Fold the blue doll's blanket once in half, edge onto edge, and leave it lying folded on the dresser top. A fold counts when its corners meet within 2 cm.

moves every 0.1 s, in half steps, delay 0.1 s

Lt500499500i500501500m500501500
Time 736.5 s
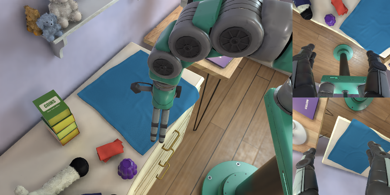C554 R550639438500600500487500401126t500425646i512574647m488574647e609549425 L514638336500600500513500599126t500575645i512426647m488426647e572554315

R496512503500502500500t500506500i500494500m500494500 L509502517500502500500t500494500i500506500m500506500
R491526508500508502500t500512500i500489500m500489500 L523504541500508500500t500488500i500512500m500512500
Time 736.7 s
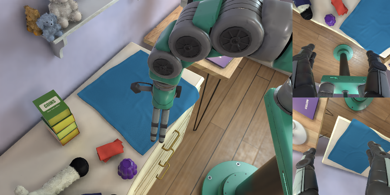C554 R550639438500600500487500401126t500425646i512573647m488573647e609549425 L514638336500600500513500599126t500574646i512427647m488427647e572554315

R484540513499512504500t500511500i500489500m500489500 L535508563498512500500t500488500i500512500m500512500
R477548518499514506500t500509499i500490499m500490499 L543512576498514500500t500490500i500511500m500511500
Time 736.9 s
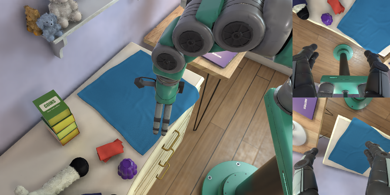C554 R549643439499600500483500401115t500434646i512565647m488565647e608550426 L517638341500600500517500599114t500566646i512435647m488435647e573554317

R472552525499516506500t500507500i500489500m500489500 L549518585498516500500t500493500i500511500m500511500
R466552528499518506500t500506500i500489500m500489500 L549522587498516500500t500495500i500511500m500511500
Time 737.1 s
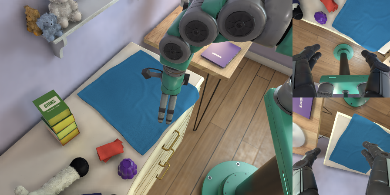C554 R547648441498600499478499402104t500439646i512559647m488559647e605552428 L521640350499600499522501598102t500561646i512441647m488441647e576554323

R461552533499518506500t500506500i500488500m500488500 L549528587498516500500t500495500i500511500m500511500
R457552535501516506500t500506500i500489500m500489500 L547532586500516500500t500494500i500511500m500511500
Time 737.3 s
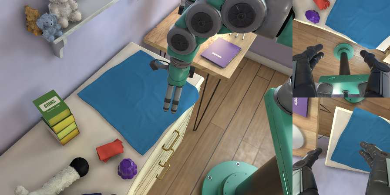C554 R543654444496600499472498404093t500442646i512553647m488553647e602556430 L527642359499600498528503596092t500557646i512448647m488448647e580555330

R452548538501516508500t500507500i500489500m500489500 L544538584500516502500t500493500i500511500m500511500
R450546541501516508500t500508500i500488500m500488500 L544542582500516502500t500492500i500512500m500512500
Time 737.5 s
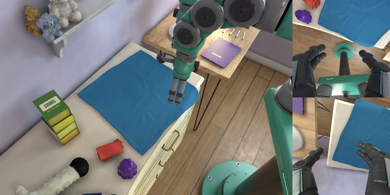C554 R538659447495600499467497406083t500446646i512546647m488546647e597560433 L531646368499600497533503594082t500554646i512454647m488454647e583557336

R450550543499516506500t500509500i500488500m500488500 L546544580500516500500t500491500i500512500m500512500
R450550541499516506500t500509500i500488500m500488500 L543548578498516500500t500491500i500512500m500512500
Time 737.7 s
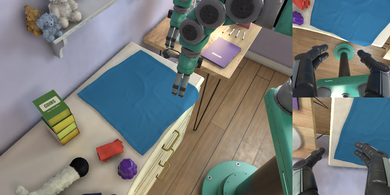C554 R532665452493600499461496408071t500451646i512539647m488539647e592564435 L536651377498600497539504592071t500549646i512461647m488461647e586559343

R448548541501516508500t500509500i500488500m500488500 L543552578498516500500t500491500i500511500m500511500
R446546543501516508500t500509500i500495500m500495500 L543554576500516500500t500491500i500506500m500506500
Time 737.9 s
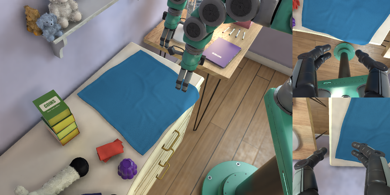C554 R527670456491600499456495410059t500456646i512532647m488532647e587569438 L540656385498600496544505590059t500544646i512468647m488468647e588563350

R446544543501516508500t500511500i500495500m500495500 L541556574500516502500t500489500i500505500m500505500
R446546541501516508500t500512500 L540560572500516502500t500488500
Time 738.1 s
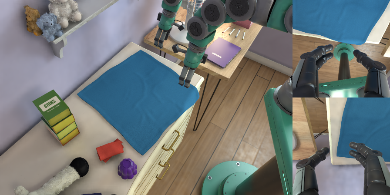C554 R521674461489599499451494413049t500462646i512528647m488528647e582573441 L545662394497600495549505587049t500538646i512472647m488472647e590567356

R446544541501518508500t500504499i500496499m500496499 L540564568500516500500t500496499i500505499m500505499
R450544539501518508500t500514496i500487497m500487497 L537566567500518500500t500486496i500512497m500512497
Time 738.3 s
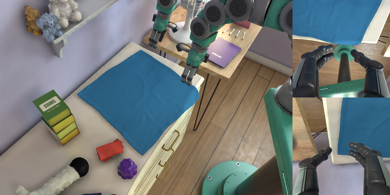C554 R515679465487599500446493416040t500469646i512526647m488526647e577579443 L549669401496600495554506584040t500531646i512474647m488474647e592571363

R455544534501518508500t500504500i500499500m500499500 L533564562500518502500t500498500i500501500m500501500
R461536531501516508500t500510498i500494499m500494499 L529564552500516502500t500498501i500497501m500497501
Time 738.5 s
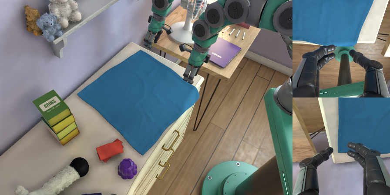C554 R510684469485599500441491420029t500474644i512520645m488520645e573584445 L553676408496600494560507580029t500526644i512480645m488480645e593576369

R471534523501512506500t500498501i500506501m500506501 L523562543500512500500
R478532516501508504500t500498501 L518558534500508500500
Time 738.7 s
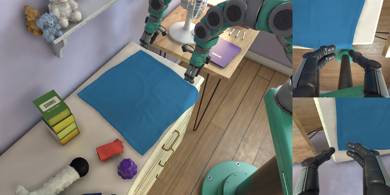C554 R506688472483599501437490423026t500477644i512520646m488520646e569589446 L556683413495600494564508576033t500527646i512477647m488477647e594581374

R482524511501506504500 L514550526i500498500m500498500
R486520511500504502500 L511546520502504500500
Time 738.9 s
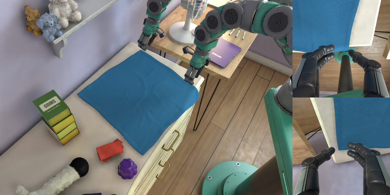C554 R504691473482598501435489425032t500475645i512524646m488524646e567592447 L557688417495600494566508575035t500527646i512475647m488475647e595586377

R491514506500504502500 L509532515
R496508503
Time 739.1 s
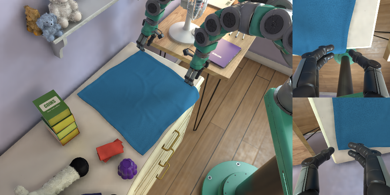C554 R503693474482598502434489426034t500474645i512525646m488525646e566594448 L558693419495600494567507574036t500527646i512474647m488474647e594590380

hold
L500500498
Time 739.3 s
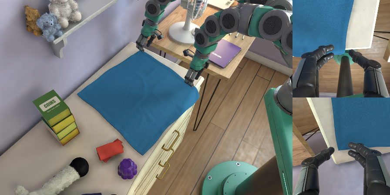C554 R503694474481598502433489427034t500474645i512525646m488525646e565595448 L559694420495600494567507574036t500527646i512474647m488474647e594591380

hold
hold
R498514498 L500514498
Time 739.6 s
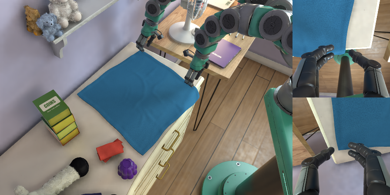C554 R503694474481598502433489427034t500474645i512525646m488525646e566595448 L559694419495600495567507574036t500527646i512474647m488474647e595591380

R496530499 L497530496
R494536499 L497534496
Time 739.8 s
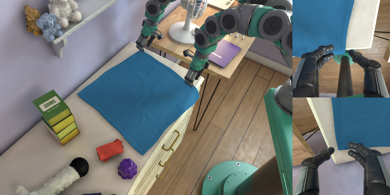C554 R502695474481598502433489427034t500474645i512525646m488525646e565596448 L559695419495600495567507574036t500527646i512474647m488474647e594591380

R496530499 L496530499
R496522499 L498524500500502502500
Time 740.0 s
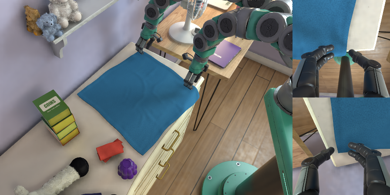C554 R502699474481598502433489427034t500474645i512525646m488525646e564599448 L559699419496600494567507574036t500527646i512474647m488474647e594594381

R496518499 L498518500
R498510500 L500510500
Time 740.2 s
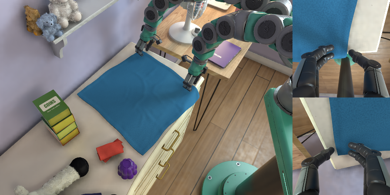C554 R501701474481598502433489427034t500474645i512525646m488525646e563600448 L558702419495600494567508574036t500527646i512474647m488474647e593595382

hold
hold
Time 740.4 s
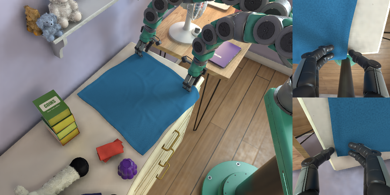C554 R501702474481598502433489427034t500474645i512525646m488525646e562601448 L558703419495600495568508573036t500527646i512474647m488474647e593596382

hold
R500504498t500504500i500496500m500496500 L500504498t500494500i500505500m500505500
R497506496 L497506496
R495506495t500504500i500496500m500496500 L495506495i500505500m500505500
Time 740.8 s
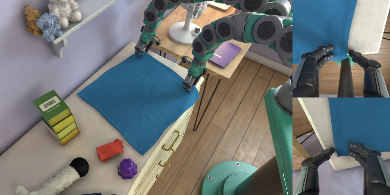C554 R501702474481598502433489427033t500475645i512525646m488525646e563601448 L558703419495600495568507573035t500527646i512475647m488475647e593596382

R493504493t500504500i500496500m500496500 L494506491t500494500i500506500m500506500
R493504493t500504500i500496500m500496500 L494506491t500495500i500506500m500506500
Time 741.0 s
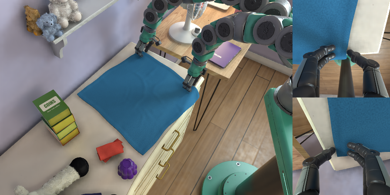C554 R501703474481598502433489427027t500478645i512522646m488522646e562601448 L558703418495600495568507573027t500522646i512478647m488478647e593596381

R493502493t500504500i500496500m500496500 L494506491t500495500i500505500m500505500
R495502493t500504500i500496500m500496500 L492504491t500495500i500506500m500505500
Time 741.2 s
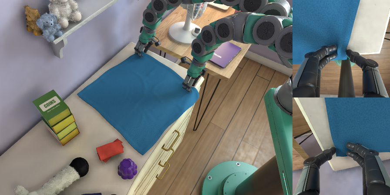C554 R500703473481598502433489426023t500480645i512519646m488520646e562601447 L557703418495600495568507573021t500520646i512482647m488482647e592596381

R495502495t500504500i500496500m500496500 L492504489t500495500i500505500m500505500
R495500495i500496500m500496500 L494504491t500495500i500505500m500505500
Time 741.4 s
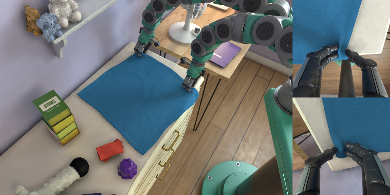C554 R499703472481598502433489426018t500482645i512517646m488517646e561601447 L556703417495600495568507573016t500517646i512485647m488485647e592596381

R495500495t500504500i500496500m500496500 L497504492t500495500i500505500m500505500
Ri500496501m500496501 L497504494t500495500i500505500m500505500
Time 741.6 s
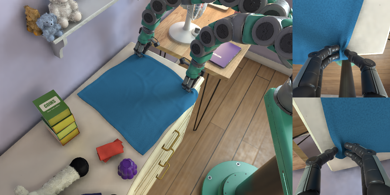C554 R499703472481598502433489427013t500484645i512515646m488515646e561602446 L556703416495600495568507573010t500515646i512488647m488488647e592596380

Rt500504500m500496500 Lt500494500i500505500m500505500
Rt500504500i500496500m500495500 L499504496t500494500i500505500m500505500
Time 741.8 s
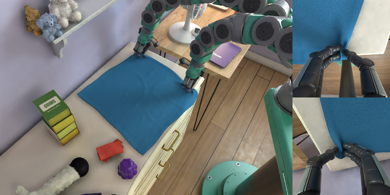C554 R498703471481598502433489427009t500486645i512512646m488513647e561602446 L555703416495600495568508573005t500512646i512490647m488490647e591595380

R498500498i500495500m500494500 L499502496t500494499i500505500m500505500
R495488493502500502500t500504501i500495500m500495500 L494492491t500493499i500506500m500506500
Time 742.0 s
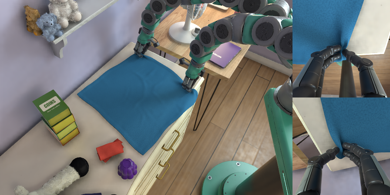C554 R498703471481598502433489427005t500488645i512511647m488511647e561601446 L555703416495600495568508573001t500510646i512492647m488492647e591595380

R490476487505500503500t500504500i500495500m500494500 L489478486t500498498i500507499m500507499
R487466484505500505500t500505500i500494500m500494500 L485466482502498498500t500495498i500504498m500504498
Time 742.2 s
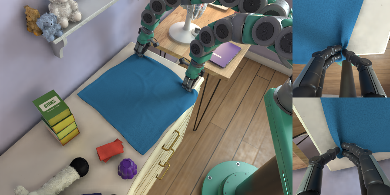C554 R498702470481598503433489427002t500489646i512508647m488508647e561601445 L555702415495600495568508573000t500509647i512493648m488493648e591595380

R485460480505500505500t500507499i500494499m500493499 L483460483t500489495i500509496m500508496
R485460480505500505500t500503499i500495499m500495499 L481460483t500483492i500512494m500511494
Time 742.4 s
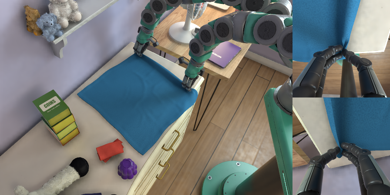C554 R497698469479598504433489426001t500489647i512507648m488507648e561598443 L553698414495600495567507574000t500509646i512495648m488496647e591592378

R487466482505500503500t500510496i500493497m500491496 L483466485t500482491i500514493m500512494
R492482489t500516493i500488495m500487494 L490480491t500486493m500510495
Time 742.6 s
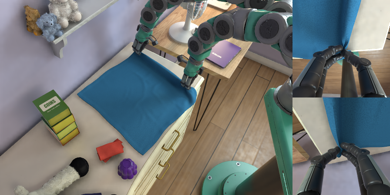C554 R495694467477597506433489426000t500490647i512506648m488507649e562595441 L551694412496600496567506574000t500504645i512498646m488498646e590589375

Rt500520490i500485493m500484492 Li500510495
hold
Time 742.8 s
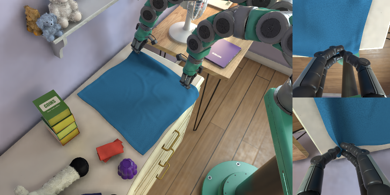C554 R494691465476597508434490426000t500490647i512506648m488506648e562593439 L550691410496600496567506574000t500503644i512499646m488498646e589588374

L500500500t500494497i500504498m500504498
R500500500 Li500503498m500503498
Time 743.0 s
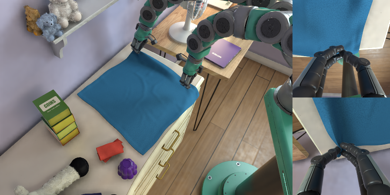C554 R494691465477597507434490426000t500491647i512505648m488506648e562593439 L550691411496600495567506574000t500503644i512498646m488498646e589588374

hold
Lt500495498i500504498m500504498
Lt500498500i500502500m500502500
Lt500499500i500501500m500500501
Lt500500499i500500499
Lt500501500i500499500m500499500
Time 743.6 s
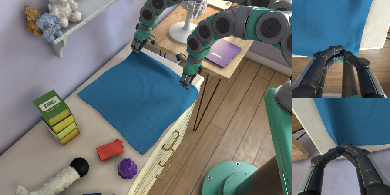C554 R494691465477597507434490426000t500491647i512505648m488506648e562593439 L550691410496600495567506574000t500505645i512496646m488496647e589588374

hold
Lt500498499i500501499m500501499
Lt500498499i500502499
Le504506499
Lt500498499
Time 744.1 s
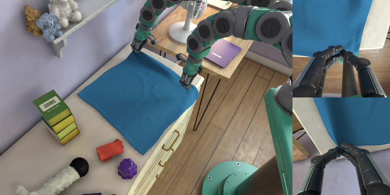C554 R494691465477597507434490426000t500491647i512505648m488506648e562593439 L550691410496600495567506574000t500505645i512496646m488496646e589588374

Le505512495
L500498500i500502499m500502499
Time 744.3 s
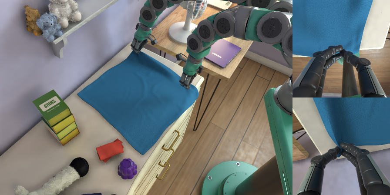C554 R494691465477597507434490426000t500491647i512505648m488506648e562593439 L550691410495600495567507574000t500505645i512496646m488496646e590588374

Le503512493
L500500500
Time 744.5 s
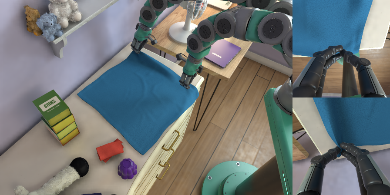C554 R494691465477597507434490426000t500491647i512505648m488506648e562593439 L550691411495600495567507574000t500504645i512496646m488496646e591590374

R500500500 Le501512492
hold
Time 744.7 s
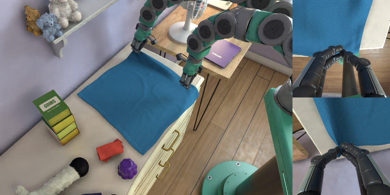C554 R494691465477597507434490426000t500491647i512505648m488506648e562593439 L550691410495600495567507574000t500504645i512496646m488497646e591591373

Le498514490
hold
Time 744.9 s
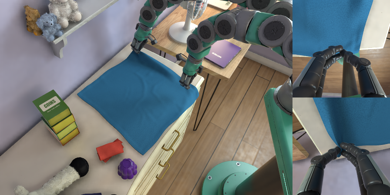C554 R494691465477597507434490426000t500491647i512505648m488506648e562593439 L550691410495600495567507574000t500504645i512496646m488497646e591592373

Le496516487
L502502500m500501500
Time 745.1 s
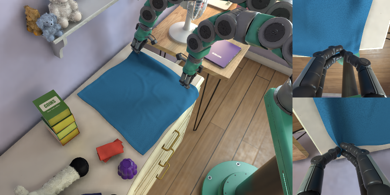C554 R494691465477597507434490426000t500491647i512505648m488506648e562593439 L550691411495600495567507574000t500504645i512496646m488497646e591593372

L508504509t500504500i500496500m500495500
L515506518t500515501i500486501m500485501e500512502
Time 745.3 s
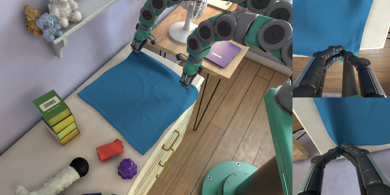C554 R494691465477597507434490426000t500491647i512505648m488506648e562593439 L550691411495600495567507574000t500504645i512496646m488497646e591595371

L518506521t500522501i500480501m500480501
L515506520500500500500i500481501m500482501
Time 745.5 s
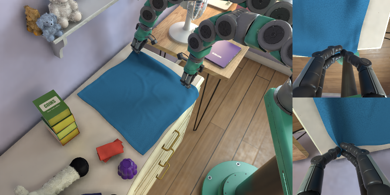C554 R494691465477597507434490426000t500491647i512505648m488506648e562593439 L552692412495600495567507574000t500509645i512493646m488492646e591596371

L516506524i500488500m500489500
L518506523e499516506
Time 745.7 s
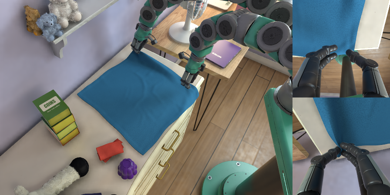C554 R494691465477597507434490426000t500491647i512505648m488506648e562593439 L554693415495600495567507574026t500523646i512480647m488480647e592597372

L518506521500500500500e498520502
L517508517e496520501
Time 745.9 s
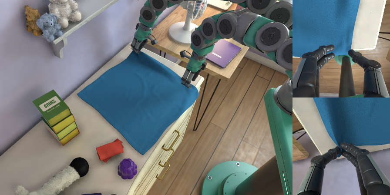C554 R494691465477597507434490426000t500491647i512505648m488506648e562593439 L555693417495600495567507574034t500526646i512475647m488475647e592599373

L510506513500500500500
hold
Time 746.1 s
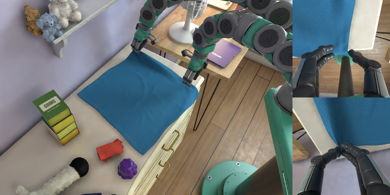C554 R494691465477597507434490426000t500491647i512505648m488506648e562593439 L557694419495600494567508574035t500527646i512474647m488475647e591601373

L500500500
hold
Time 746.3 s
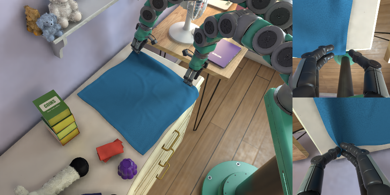C554 R494691465477597507434490426000t500491647i512505648m488506648e562593439 L558694420495600494567508574035t500527646i512474647m488475647e591601373

hold
L500502500
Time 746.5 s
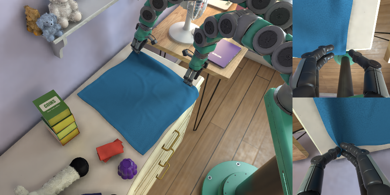C554 R494691465477597507434490426000t500491647i512505648m488506648e562593439 L558694420495600494567508574035t500527646i512474647m488475647e591601373

L500516500498500500500
L500530500498500502500e502514514
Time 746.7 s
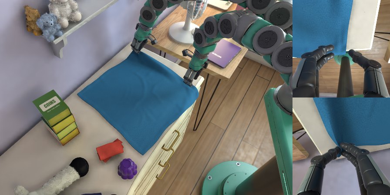C554 R494691465477597507434490426000t500491647i512505648m488506648e562593439 L558694420495600494567508574035t500527646i512474647m488475647e591601373

L498534500e509508519
L498530498e511502520
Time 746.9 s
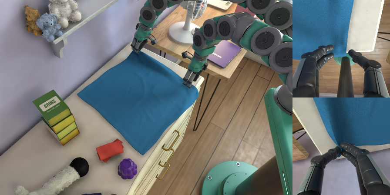C554 R494691465477597507434490426000t500491647i512505648m488506648e562593439 L558698420494600494567509574035t500527646i512474647m488475647e591603374

L500524498e509500517
L500518500e506502513
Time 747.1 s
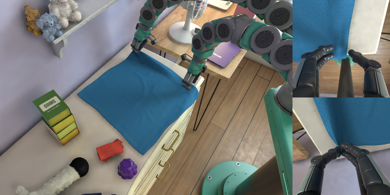C554 R494691465477597507434489426000t500491647i512505648m488506648e562593439 L557702419494600494567508574035t500527646i512474647m488475647e592603376

L500510500e503502508
hold
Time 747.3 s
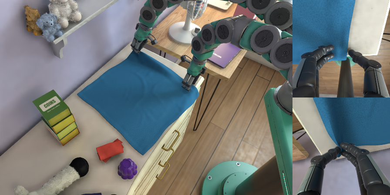C554 R494691465477597507434489426000t500491647i512505648m488506648e562593439 L557703420494600494567508574035t500526645i512474647m488475647e592603377

L499504496498500500500
hold
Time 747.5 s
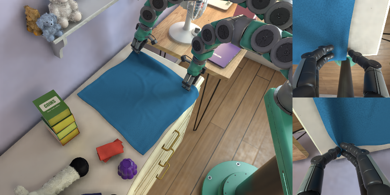C554 R494691465477597507434490426000t500491647i512505648m488506648e562593439 L557703420494600494567508574035t500526645i512474647m488474647e593603378

Lt500498501i500503500m500503500
L499506496t500496501i500505500m500505500
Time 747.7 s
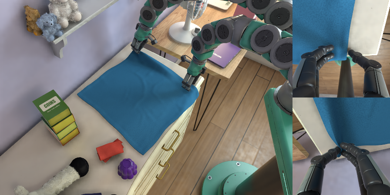C554 R494691465477597507434490426000t500491647i512505648m488506648e562593439 L557703420494600494567508573035t500526645i512474647m488475647e592603378

L499508494t500495500i500505500m500505500
L495510493t500494500i500506500m500505500
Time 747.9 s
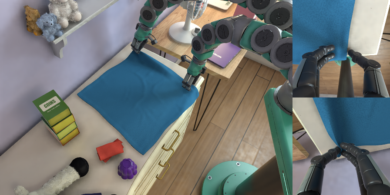C554 R494691465477597507434490426000t500491647i512505648m488506648e562593439 L557703420494600494567508573031t500525646i512477647m488477647e592603378

L492508489t500494500i500506500m500506500
L492508489i500506500
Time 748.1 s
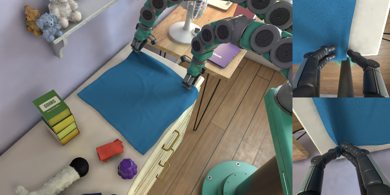C554 R494691465477597507434490426000t500491647i512505648m488506648e562593439 L557703420495600494567508573025t500522645i512480647m488480647e592603377

L492506489t500495500i500506500m500505500
L492506489t500495500i500506500m500505500
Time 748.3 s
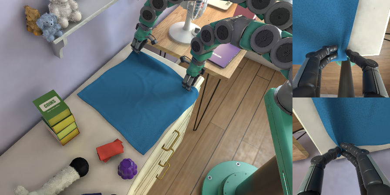C554 R494691465477597507434490426000t500491647i512505648m488506648e562593439 L556703419495600494567508574020t500520646i512483647m488483647e592603377

L492506489t500495500i500506500m500505500
L492506491t500495500i500505500m500505500
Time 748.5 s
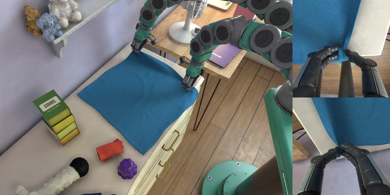C554 R494691465477597507434489426000t500491647i512505648m488506648e562593439 L556703418494600494567508573013t500517645i512487647m488487647e592603377

L494504491t500495500i500505500m500505500
Li500505500m500504500
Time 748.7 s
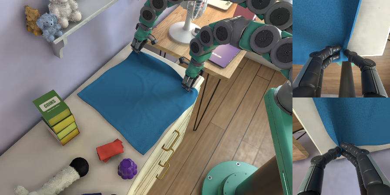C554 R494691465477597507434490426000t500491647i512505648m488506648e562593439 L555703417494600494567508573007t500514645i512490646m488490646e592603377

L497504496t500495500i500505500m500504500
Lt500495500i500505500m500504500
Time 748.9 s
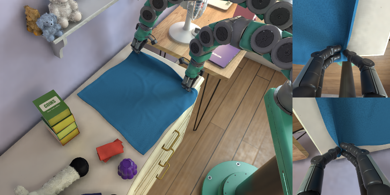C554 R494691465477597507434490426000t500491647i512505648m488506648e562593439 L555703417494600494567509573004t500513646i512493647m488492646e592603376

L498504498t500494500i500505500m500505500
L493492493t500494500i500506500m500505500
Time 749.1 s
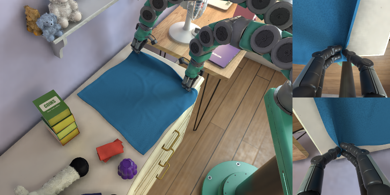C554 R494691465477597507434490426000t500491647i512505648m488506648e562593439 L555703417494600493567509573001t500512646i512494647m488493647e592603376

L488480488t500498499m500506500
L483466485502500500500t500494497i500504498m500503498
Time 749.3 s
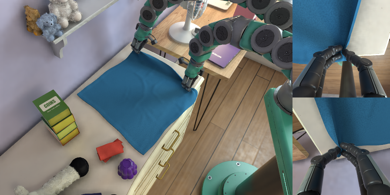C554 R494691465477597507434490426000t500491647i512505648m488506648e562593439 L554701416494600493567509574000t500511647i512495648m488495647e591602376

L481458483t500488495i500509496m500508497
L481458485t500482492i500512493m500511494
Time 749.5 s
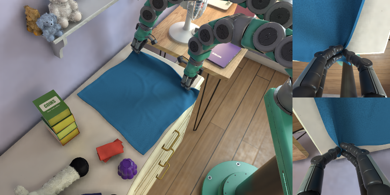C554 R494691465477597507434489426000t500491647i512505648m488506648e562593439 L552697414494600495567508574000t500509646i512497647m488497647e591599375

L486466486500500498500t500484492i500512494m500511494
L492480491t500486493m500510495
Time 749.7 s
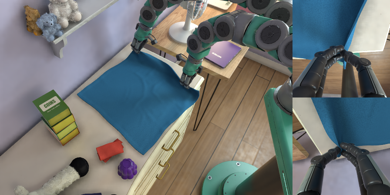C554 R494691465477597507434489426000t500491647i512505648m488506648e562593439 L550693412494600495567508574000t500504644i512499646m488499646e591596373

L497492496
hold
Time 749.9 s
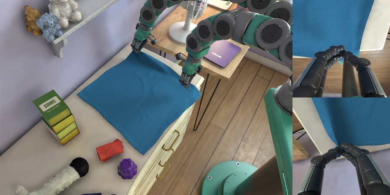C554 R494691465477597507434489426000t500491647i512505648m488506648e562593439 L550692411495600495567507574000t500504644i512499646m488499646e590594372

hold
Lt500495498i500502498m500503498
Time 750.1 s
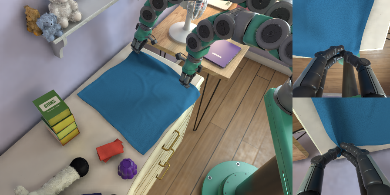C554 R494691465477597507434490426000t500491647i512505648m488506648e562593439 L550692411495600495567507574000t500504644i512499646m488499646e590594372

hold
Lt500495498m500503499
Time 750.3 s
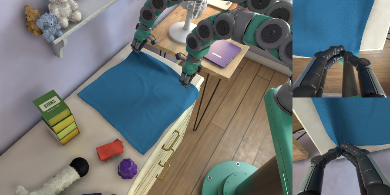C554 R494691465477597507434490426000t500491647i512505648m488506648e562593439 L550692411495600495567507574000t500504645i512498646m488498646e590594372

Lt500497499i500502499m500502499
Lt500501500i500499500m500499500
L500500502
L505502505t500506500i500494500m500494500
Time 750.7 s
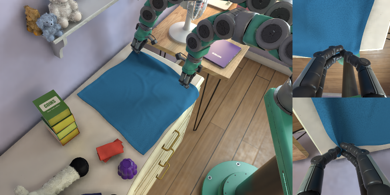C554 R494691465477597507434490426000t500491647i512505648m488506648e562593439 L549692411495600495567507574000t500505645i512497646m488497646e590594372

L508506509502500498500t500515501i500485501m500485501
L510508509t500519501i500481501m500481501
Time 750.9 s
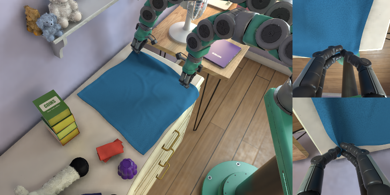C554 R494691465477597507434490426000t500491647i512505648m488506648e562593439 L550692412495600495567507574000t500507645i512494646m488494646e590595372

L510508509504500497500i500484500m500484500
L512506510t500508500
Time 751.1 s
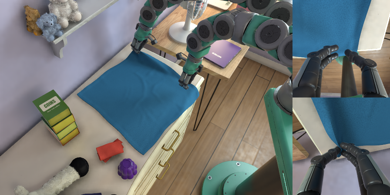C554 R494691465477597507434490426000t500491647i512505648m488506648e562593439 L551693413496600495567506574020t500520646i512482647m488482647e590595373

L512508510502500498500
L510510509502500498500
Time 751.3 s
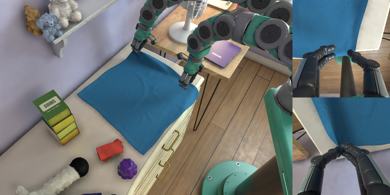C554 R494691465477597507434490426000t500491647i512505648m488506648e562593439 L552693414497600496567505574030t500524646i512477646m488477646e591595373

L507510507504500497500
L507510507
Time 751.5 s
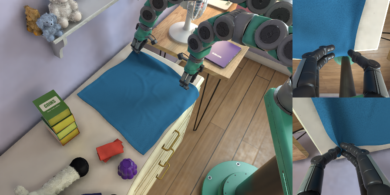C554 R494691465477597507434490426000t500491647i512505648m488506648e562593439 L553695415498600497567504574032t500525646i512476646m488476646e591596373

L507512505502500498500
L505514505
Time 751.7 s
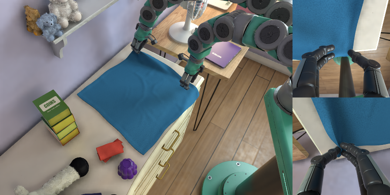C554 R494691465477597507434490426000t500491647i512505648m488506648e562593439 L554696416498600498568503574032t500525646i512476646m488476646e591596374

L505516503
L505516503
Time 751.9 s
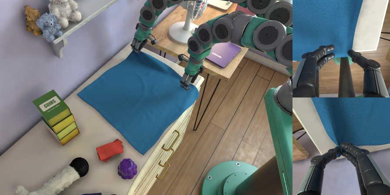C554 R494691465477597507434490426000t500491647i512505648m488506648e562593439 L554697416499600498568502574032t500525646i512476646m488476646e590597374

L502516502
L500516502
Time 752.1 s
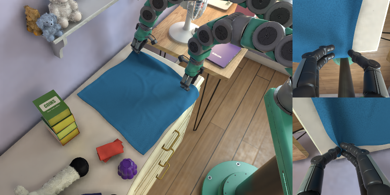C554 R494691465477597507434490426000t500491647i512505648m488506648e562593439 L555699417499600498567502574032t500525646i512476646m488476646e591598374

L500516502
L500516500
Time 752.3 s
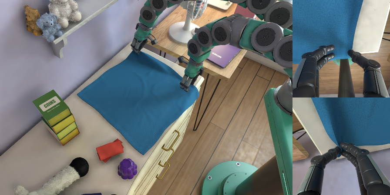C554 R494691465477597507434490426000t500491647i512505648m488506648e562593439 L555700417499600498567502574032t500525646i512476646m488476646e590599375

L500516500
hold
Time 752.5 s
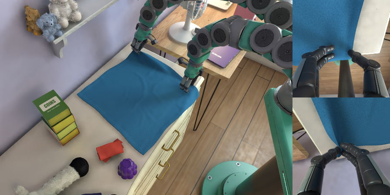C554 R494691465477597507434490426000t500491647i512505648m488506648e562593439 L555702417499600498567502574032t500525646i512476646m488476646e590600375

hold
hold
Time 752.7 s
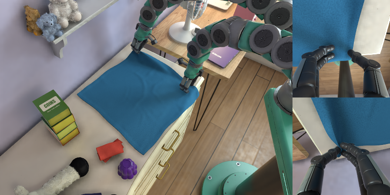C554 R494691465477597507434490426000t500491647i512505648m488506648e562593439 L555703417499600499568502574032t500525645i512476646m488476646e590601375

hold
L500504498t500499500
L497504496t500495500i500504500m500504500
L497504494
L495504493i500504500m500504500
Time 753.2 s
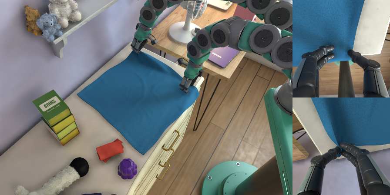C554 R494691465477597507434490426000t500491647i512505648m488506648e562593439 L555703417499600499568502574030t500524645i512477646m488477646e590601375

L494504491t500496500i500504500m500504500
L494504491t500496500i500504500m500504500
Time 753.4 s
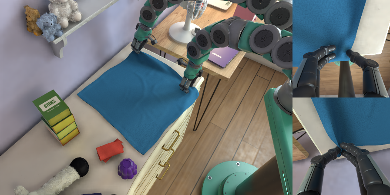C554 R494691465477597507434490426000t500491647i512505648m488506648e562593439 L554703416499600499568502574024t500520645i512479646m488479646e590601375

L494504491t500496501i500504501m500504501
L494504491t500496501i500503501m500503501
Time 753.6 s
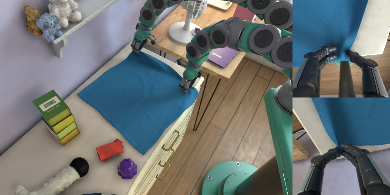C554 R494691465477597507434489426000t500491647i512505648m488506648e562593439 L554703416499600499568502574019t500518645i512482646m488482646e589601375

L495504493t500496500i500504500m500503500
L495504493t500494500i500505500m500504500
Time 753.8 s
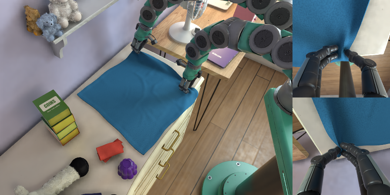C554 R494691465477597507434489426000t500491647i512505648m488506648e562593439 L553703415499600499568502574014t500516646i512485646m488485646e589600374

Lt500494500m500504500
Lt500495500i500504501m500504501
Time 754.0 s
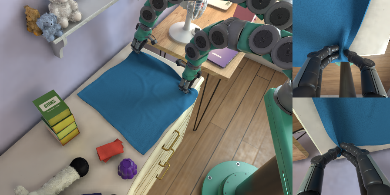C554 R494691465477597507434490426000t500491647i512505648m488506648e562593439 L552703415499600499568502574009t500513646i512487646m488487646e589600374

Lt500495500i500504500m500504500
Lt500494500i500505500m500505500
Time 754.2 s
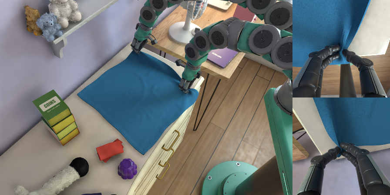C554 R494691465477597507434490426000t500491647i512505648m488506648e562593439 L552703414499600499568502574005t500510646i512489647m488488647e589600374

Lt500494500i500506500m500506500
Lt500499499i500506499
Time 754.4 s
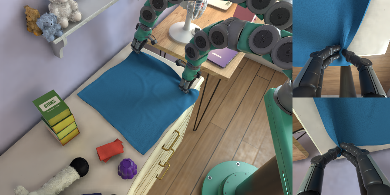C554 R494691465477597507434490426000t500491647i512505648m488506648e562593439 L552703414499600499568502574002t500509646i512490647m488489647e589600374

Li500508499m500508499
Lt500493497i500506497m500506497
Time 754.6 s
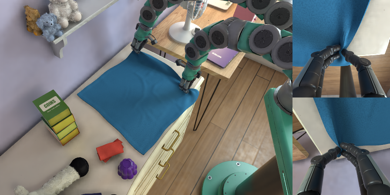C554 R494691465477597507434490426000t500491647i512505648m488506648e562593439 L552702414499600499568502574001t500509647i512491648m488491648e589600374

Lt500486495i500509496m500509496
Lt500481492i500512494m500512494
Lt500481491i500514494m500513494
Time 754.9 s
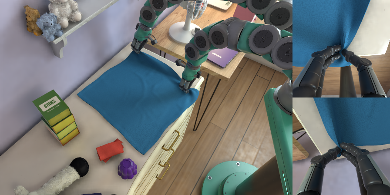C554 R494691465477597507434490426000t500491647i512505648m488506648e562593439 L552702414499600499568502574000t500508646i512492648m488492647e589600374

hold
L497498494
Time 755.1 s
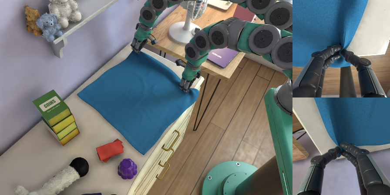C554 R494691465477597507434490426000t500491647i512505648m488506648e562593439 L552702414499600499568502574000t500507646i512492648m488492647e589600374

L492484489
L488470486
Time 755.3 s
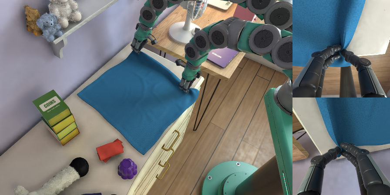C554 R494691465477597507434490426000t500491647i512505648m488506648e562593439 L552702414499600499568502574000t500507646i512492648m488492647e589600374

L485460484
L483458485
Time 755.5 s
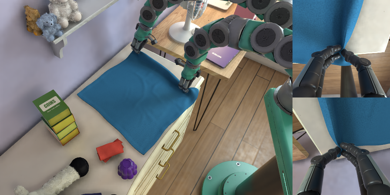C554 R494691465477597507434489426000t500491647i512505648m488506648e562593439 L550698412499600499567502574000t500507646i512492648m488492647e588598373

L483460485
L488474490
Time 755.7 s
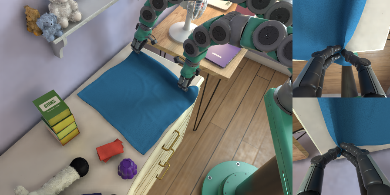C554 R494691465477597507434489426000t500491647i512505648m488506648e562593439 L549694411499600499568502574000t500507646i512492648m488492647e588595371

L495488495500500500500
hold
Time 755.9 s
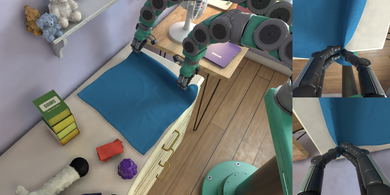C554 R494691465477597507434489426000t500491647i512505648m488506648e562593439 L548691410499600499567502574000t500507646i512492648m488492647e588593370

L500500500
hold
hold
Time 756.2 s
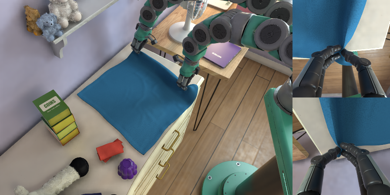C554 R494691465477597507434490426000t500491647i512505648m488506648e562593439 L548691410499600499567502574000t500507646i512492648m488492647e588593370

hold
R487480484505502505500 L488484488
R472460468510502511500 L473466472
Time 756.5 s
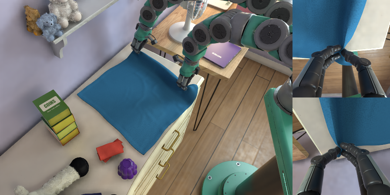C554 R494691465477597507434490426000t500491647i512505648m488506648e562593439 L548691410499600499567502574000t500507646i512492648m488492647e588593370

R462444452514500512500 L463454460
R453438447514500514500 L458452452502500498500
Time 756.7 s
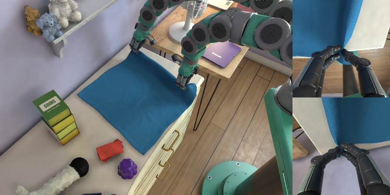C554 R491688462473596511433490426000t500491647i512505648m488506648e562590435 L545688407499600499567502574000t500507646i512492648m488492647e586590368

R445438440515500516500 L451452447
R443446437514500514500 L446454444
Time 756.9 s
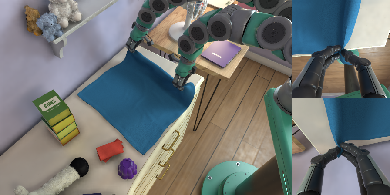C554 R486681457469594516434491426000t500491647i512505648m488506648e562586429 L541683402499600500568501574000t500507646i512492648m488492647e584586364

R440456433512500510500 L444460442
R438464429510502509500 L443468437
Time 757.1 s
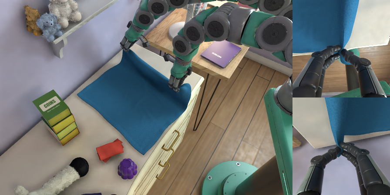C554 R480675450464591521434491425000t500491647i512505648m488506648e560583421 L535678396500600500567500574000t500507646i512492648m488492647e581583359

R435476428508502509500 L441476435
R435488426507500507500 L438486433
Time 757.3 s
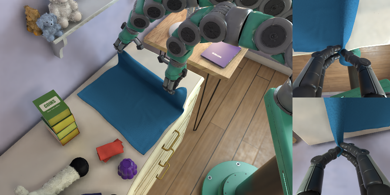C554 R474671443461589524434492425000t500491647i512505647m488506648e557583413 L529674389500600500568500574000t500507646i512492648m488492647e577581355

R433498426 L438500433
R431508426 L438512433
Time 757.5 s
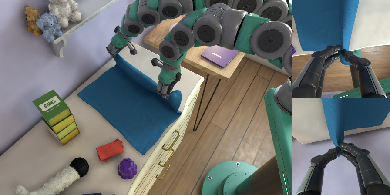C554 R467670435460587527434492425000t500491647i512505647m488506648e553586406 L523672382500600500568500574000t500507646i512492648m488492647e572580350

R436532430500500502500 L443526437
R439542435 L445540440
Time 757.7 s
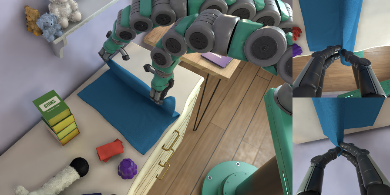C554 R460670427459587527434493425000t500491647i512505647m488506648e548590401 L516673375500600500567500574000t500507646i512492648m488492647e567580345

R445558440 L450552445500500500500
R453566447 L455556451
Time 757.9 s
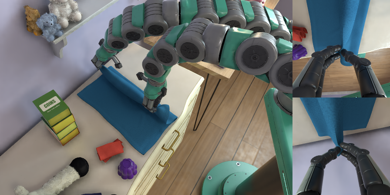C554 R453674420459587527434492425000t500491647i512505647m488506648e543597396 L510677369500600500568500574000t500507646i512492648m488492647e562583342

R458568456 L463558460
R466562465 L470556466
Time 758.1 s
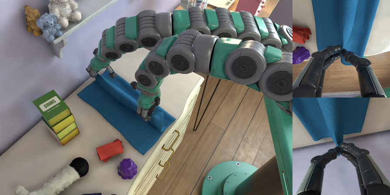C554 R448681414459587527434492425000t500491647i512505647m488506648e538605393 L506683363500600500568500574000t500507646i512492648m488492647e557587338

R473556472 L477552473
R478550479 L482546479
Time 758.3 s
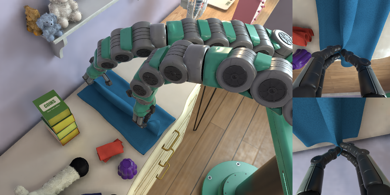C554 R444688410459587527434492425000t500491647i512505647m488506648e535613390 L502690359500600500567500574000t500507646i512492648m488492647e553591336

R484544487 L488536486
R488532492 L492528489
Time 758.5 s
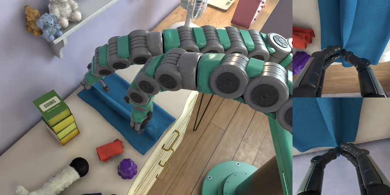C554 R442693407459587527434492425000t500491647i512505647m488506648e532619389 L500695357501600500567500574000t500507646i512492648m488492647e551594335

R493516495 L495516493i500514493
hold
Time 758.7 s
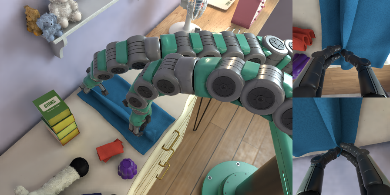C554 R440697406458587527434492425000t500491647i512505647m488506648e531623388 L499698356500600500567500574000t500507646i512492648m488492647e550596335

hold
L502500502
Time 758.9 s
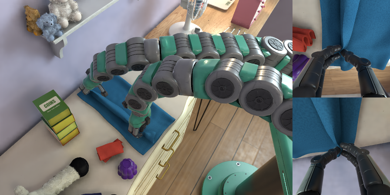C554 R440698406458587527434492425000t500491647i512505647m488506648e531623388 L499699355500600500567500574000t500507646i512492648m488492647e549596334

hold
hold
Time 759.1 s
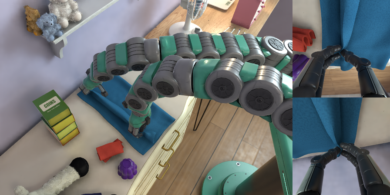C554 R440698406458587527434492425000t500491647i512505647m488506648e531623388 L499699355500600500567500574000t500507646i512492648m488492647e549596334

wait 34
R497502496 L495504495
R495506493 L490506489
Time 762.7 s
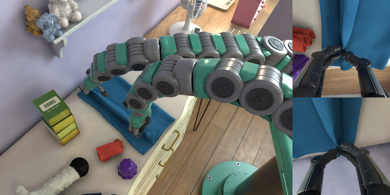C554 R440698406458587527434492425000t500491647i512505647m488506648e531623388 L499699355500600500567500574000t500507646i512492648m488492647e549596335

R492508491 L490508487
R493508493 L490508489
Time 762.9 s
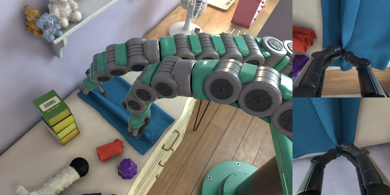C554 R440698406458587527434492425000t500491647i512505647m488506648e531624388 L499699355500600500567500574000t500507646i512492648m488492647e548597334

R495504495
hold
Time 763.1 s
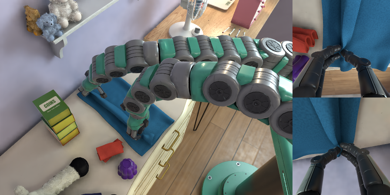C554 R439699405458587527434492425000t500491647i512505647m488506648e530626387 L497700353500600500567500574000t500507646i512492648m488492647e547597333

hold
hold
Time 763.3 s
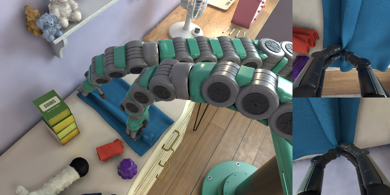C554 R439699404458587527434492425000t500491647i512505647m488506648e530627387 L497700353500600500567500574000t500507646i512492648m488492647e547598333

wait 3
R498500500
Re500508510
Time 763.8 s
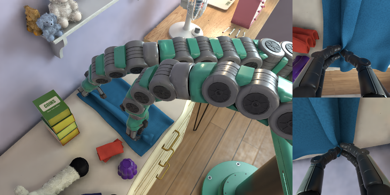C554 R439699404458587527434492425000t500491647i512505647m488506648e530626387 L497700353500600500567500574000t500507646i512492648m488492647e547597333

hold
Re502512514
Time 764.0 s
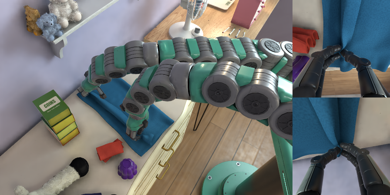C554 R438699404458587527434492425000t500491647i512505647m488506648e530627388 L497700353500600500567500574000t500507646i512492648m488492647e547597333

Rt500517491i500488494m500486493 Lt500485492i500513494m500512494
R498502498t500507495i500498497m500496496 L498500498t500495496i500504497m500503497
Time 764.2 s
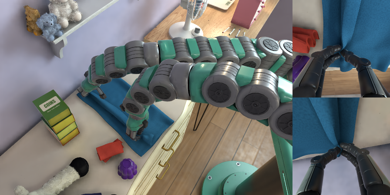C554 R438699404458587527434492425000t500491647i512505647m488506648e530628389 L497700353500600500567500574000t500507646i512492648m488492647e547597333

R497500496t500492498i500511499m500511498 L495500495t500510499i500491499m500491499
R497500496t500486499i500518500m500517499 L495502495t500517500i500486499m500486500
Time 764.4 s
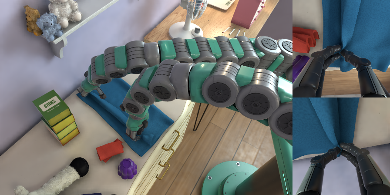C554 R438699404458587527434492425000t500490646i512505647m488506648e530629389 L497700353500600500567500574000t500507646i512491647m488492647e547598332

R495500495t500484500i500519500m500518500 L495502495t500518500i500485499m500485500
R495502495t500490500i500512500m500512500 L497500494i500490500m500490500
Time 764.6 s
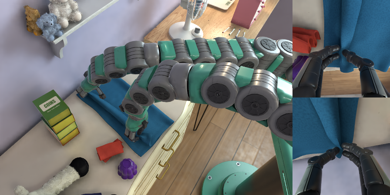C554 R438699404458587527434492425010t500485645i512513646m488513646e530630389 L496700352500600500568500574011t500514645i512486646m488486646e547598332

R495502495t500496500i500504500m500504500 L497500494t500507500i500496500m500496500
R497502494 L495500497
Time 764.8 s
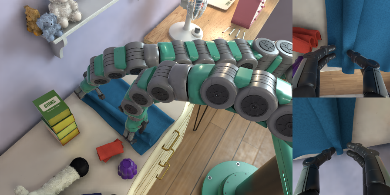C554 R437699403458587527434492425030t500476645i512523646m488523646e529631389 L496700352500600500568500574029t500524645i512478646m488478646e546598332

R493500493t500501500 L493498493
R486494486e489534484 L488494486
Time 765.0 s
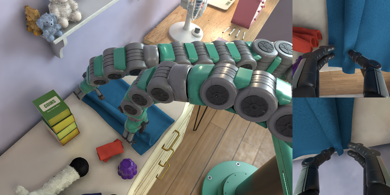C554 R437699402458587527434492425031t500475645i512524646m488523646e529632388 L495700351500600500568500574032t500526645i512477646m488477646e546598331

R485486480e487544472 L483486481t500498500
R492476477e492528465 L485474480
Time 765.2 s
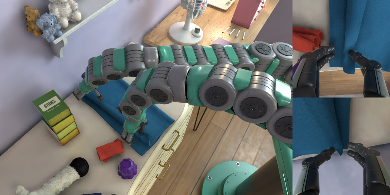C554 R436698401458587527434492425030t500476645i512523646m488523646e528636387 L494700350500600500568500574033t500527645i512477646m488477646e545598330

R500464478e499500472 L489464484
R507458483e507480495 L497462492
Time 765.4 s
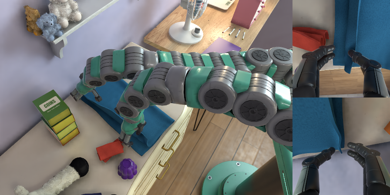C554 R435697399459587527434492425030t500476645i512523646m488523646e527639383 L493697348500600500568500574032t500525645i512477646m488477647e544597328

R517466491 L502466500
R521468492 L506468501
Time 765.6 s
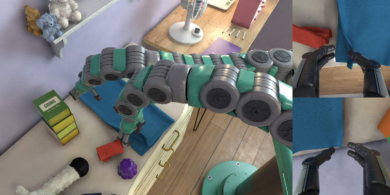C554 R435692397458587527434491425030t500476645i512523646m488523646e528637382 L492693347500600500568500574031t500525645i512477646m488477647e545594327

R527462491 L509460503
R538448488 L513446504
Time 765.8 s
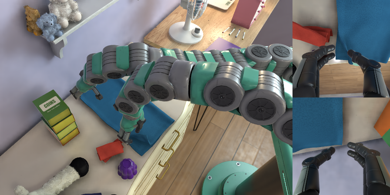C554 R437689396458586527434492425030t500476645i512523646m488523646e529635384 L492691347500600500567500574031t500525645i512477646m488477647e546592327

R546438486e537460518 L515438506
R550440484e539454516 L515440506
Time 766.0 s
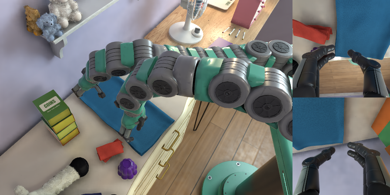C554 R441683395458586528434492425030t500476645i512523647m488523646e532633386 L494684347500600500567500574031t500525645i512477646m488477647e548588327

R548448484e536462510 L513450506
R544456485e534454511 L509470505
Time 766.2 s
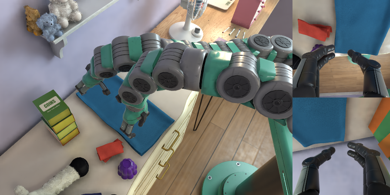C554 R447677393457586528434492425030t500476645i512523647m488523646e537628387 L496678348499600500567500574031t500525645i512477646m488477647e551584327

R533468489e528450510
R517484495 L500498500
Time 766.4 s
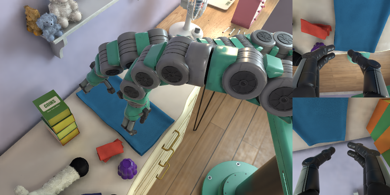C554 R451672391457586528434491425030t500476645i512523647m488523646e541624389 L497674348500600500567500574031t500525645i512477646m488477647e552582327

hold
L500500500
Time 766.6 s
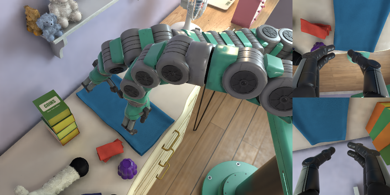C554 R453670391458586528434492425030t500476645i512523647m488523646e542620389 L497674348500600500567500574031t500525645i512477646m488477647e552582327

hold
R500500500
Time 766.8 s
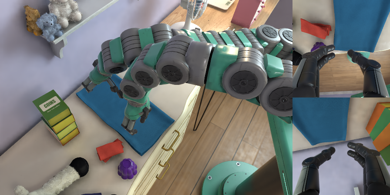C554 R453670391458586527434492425030t500476645i512523647m488523646e542620389 L497674348500600500567500574031t500525645i512477646m488477647e552582327

hold
hold
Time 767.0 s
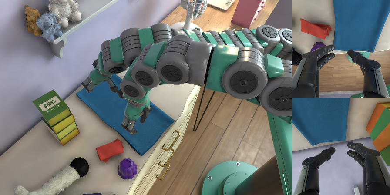C554 R453670391458587527434492425030t500476645i512523647m488523646e542620389 L497674348500600500568500574031t500525645i512477646m488477647e552582327

hold
hold
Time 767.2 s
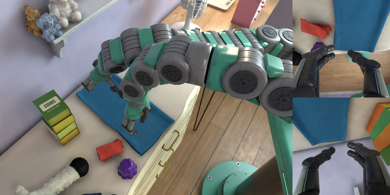C554 R453670391458587527434492425030t500476645i512523647m488523646e542620389 L497674348500600500567500574031t500525645i512477646m488477647e552582327

hold
hold
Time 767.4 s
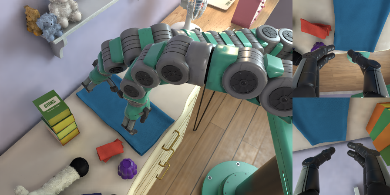C554 R453670391458587527434492425030t500476645i512523647m488523646e542620389 L497674348500600500567500574031t500525645i512477646m488477647e552582327

done
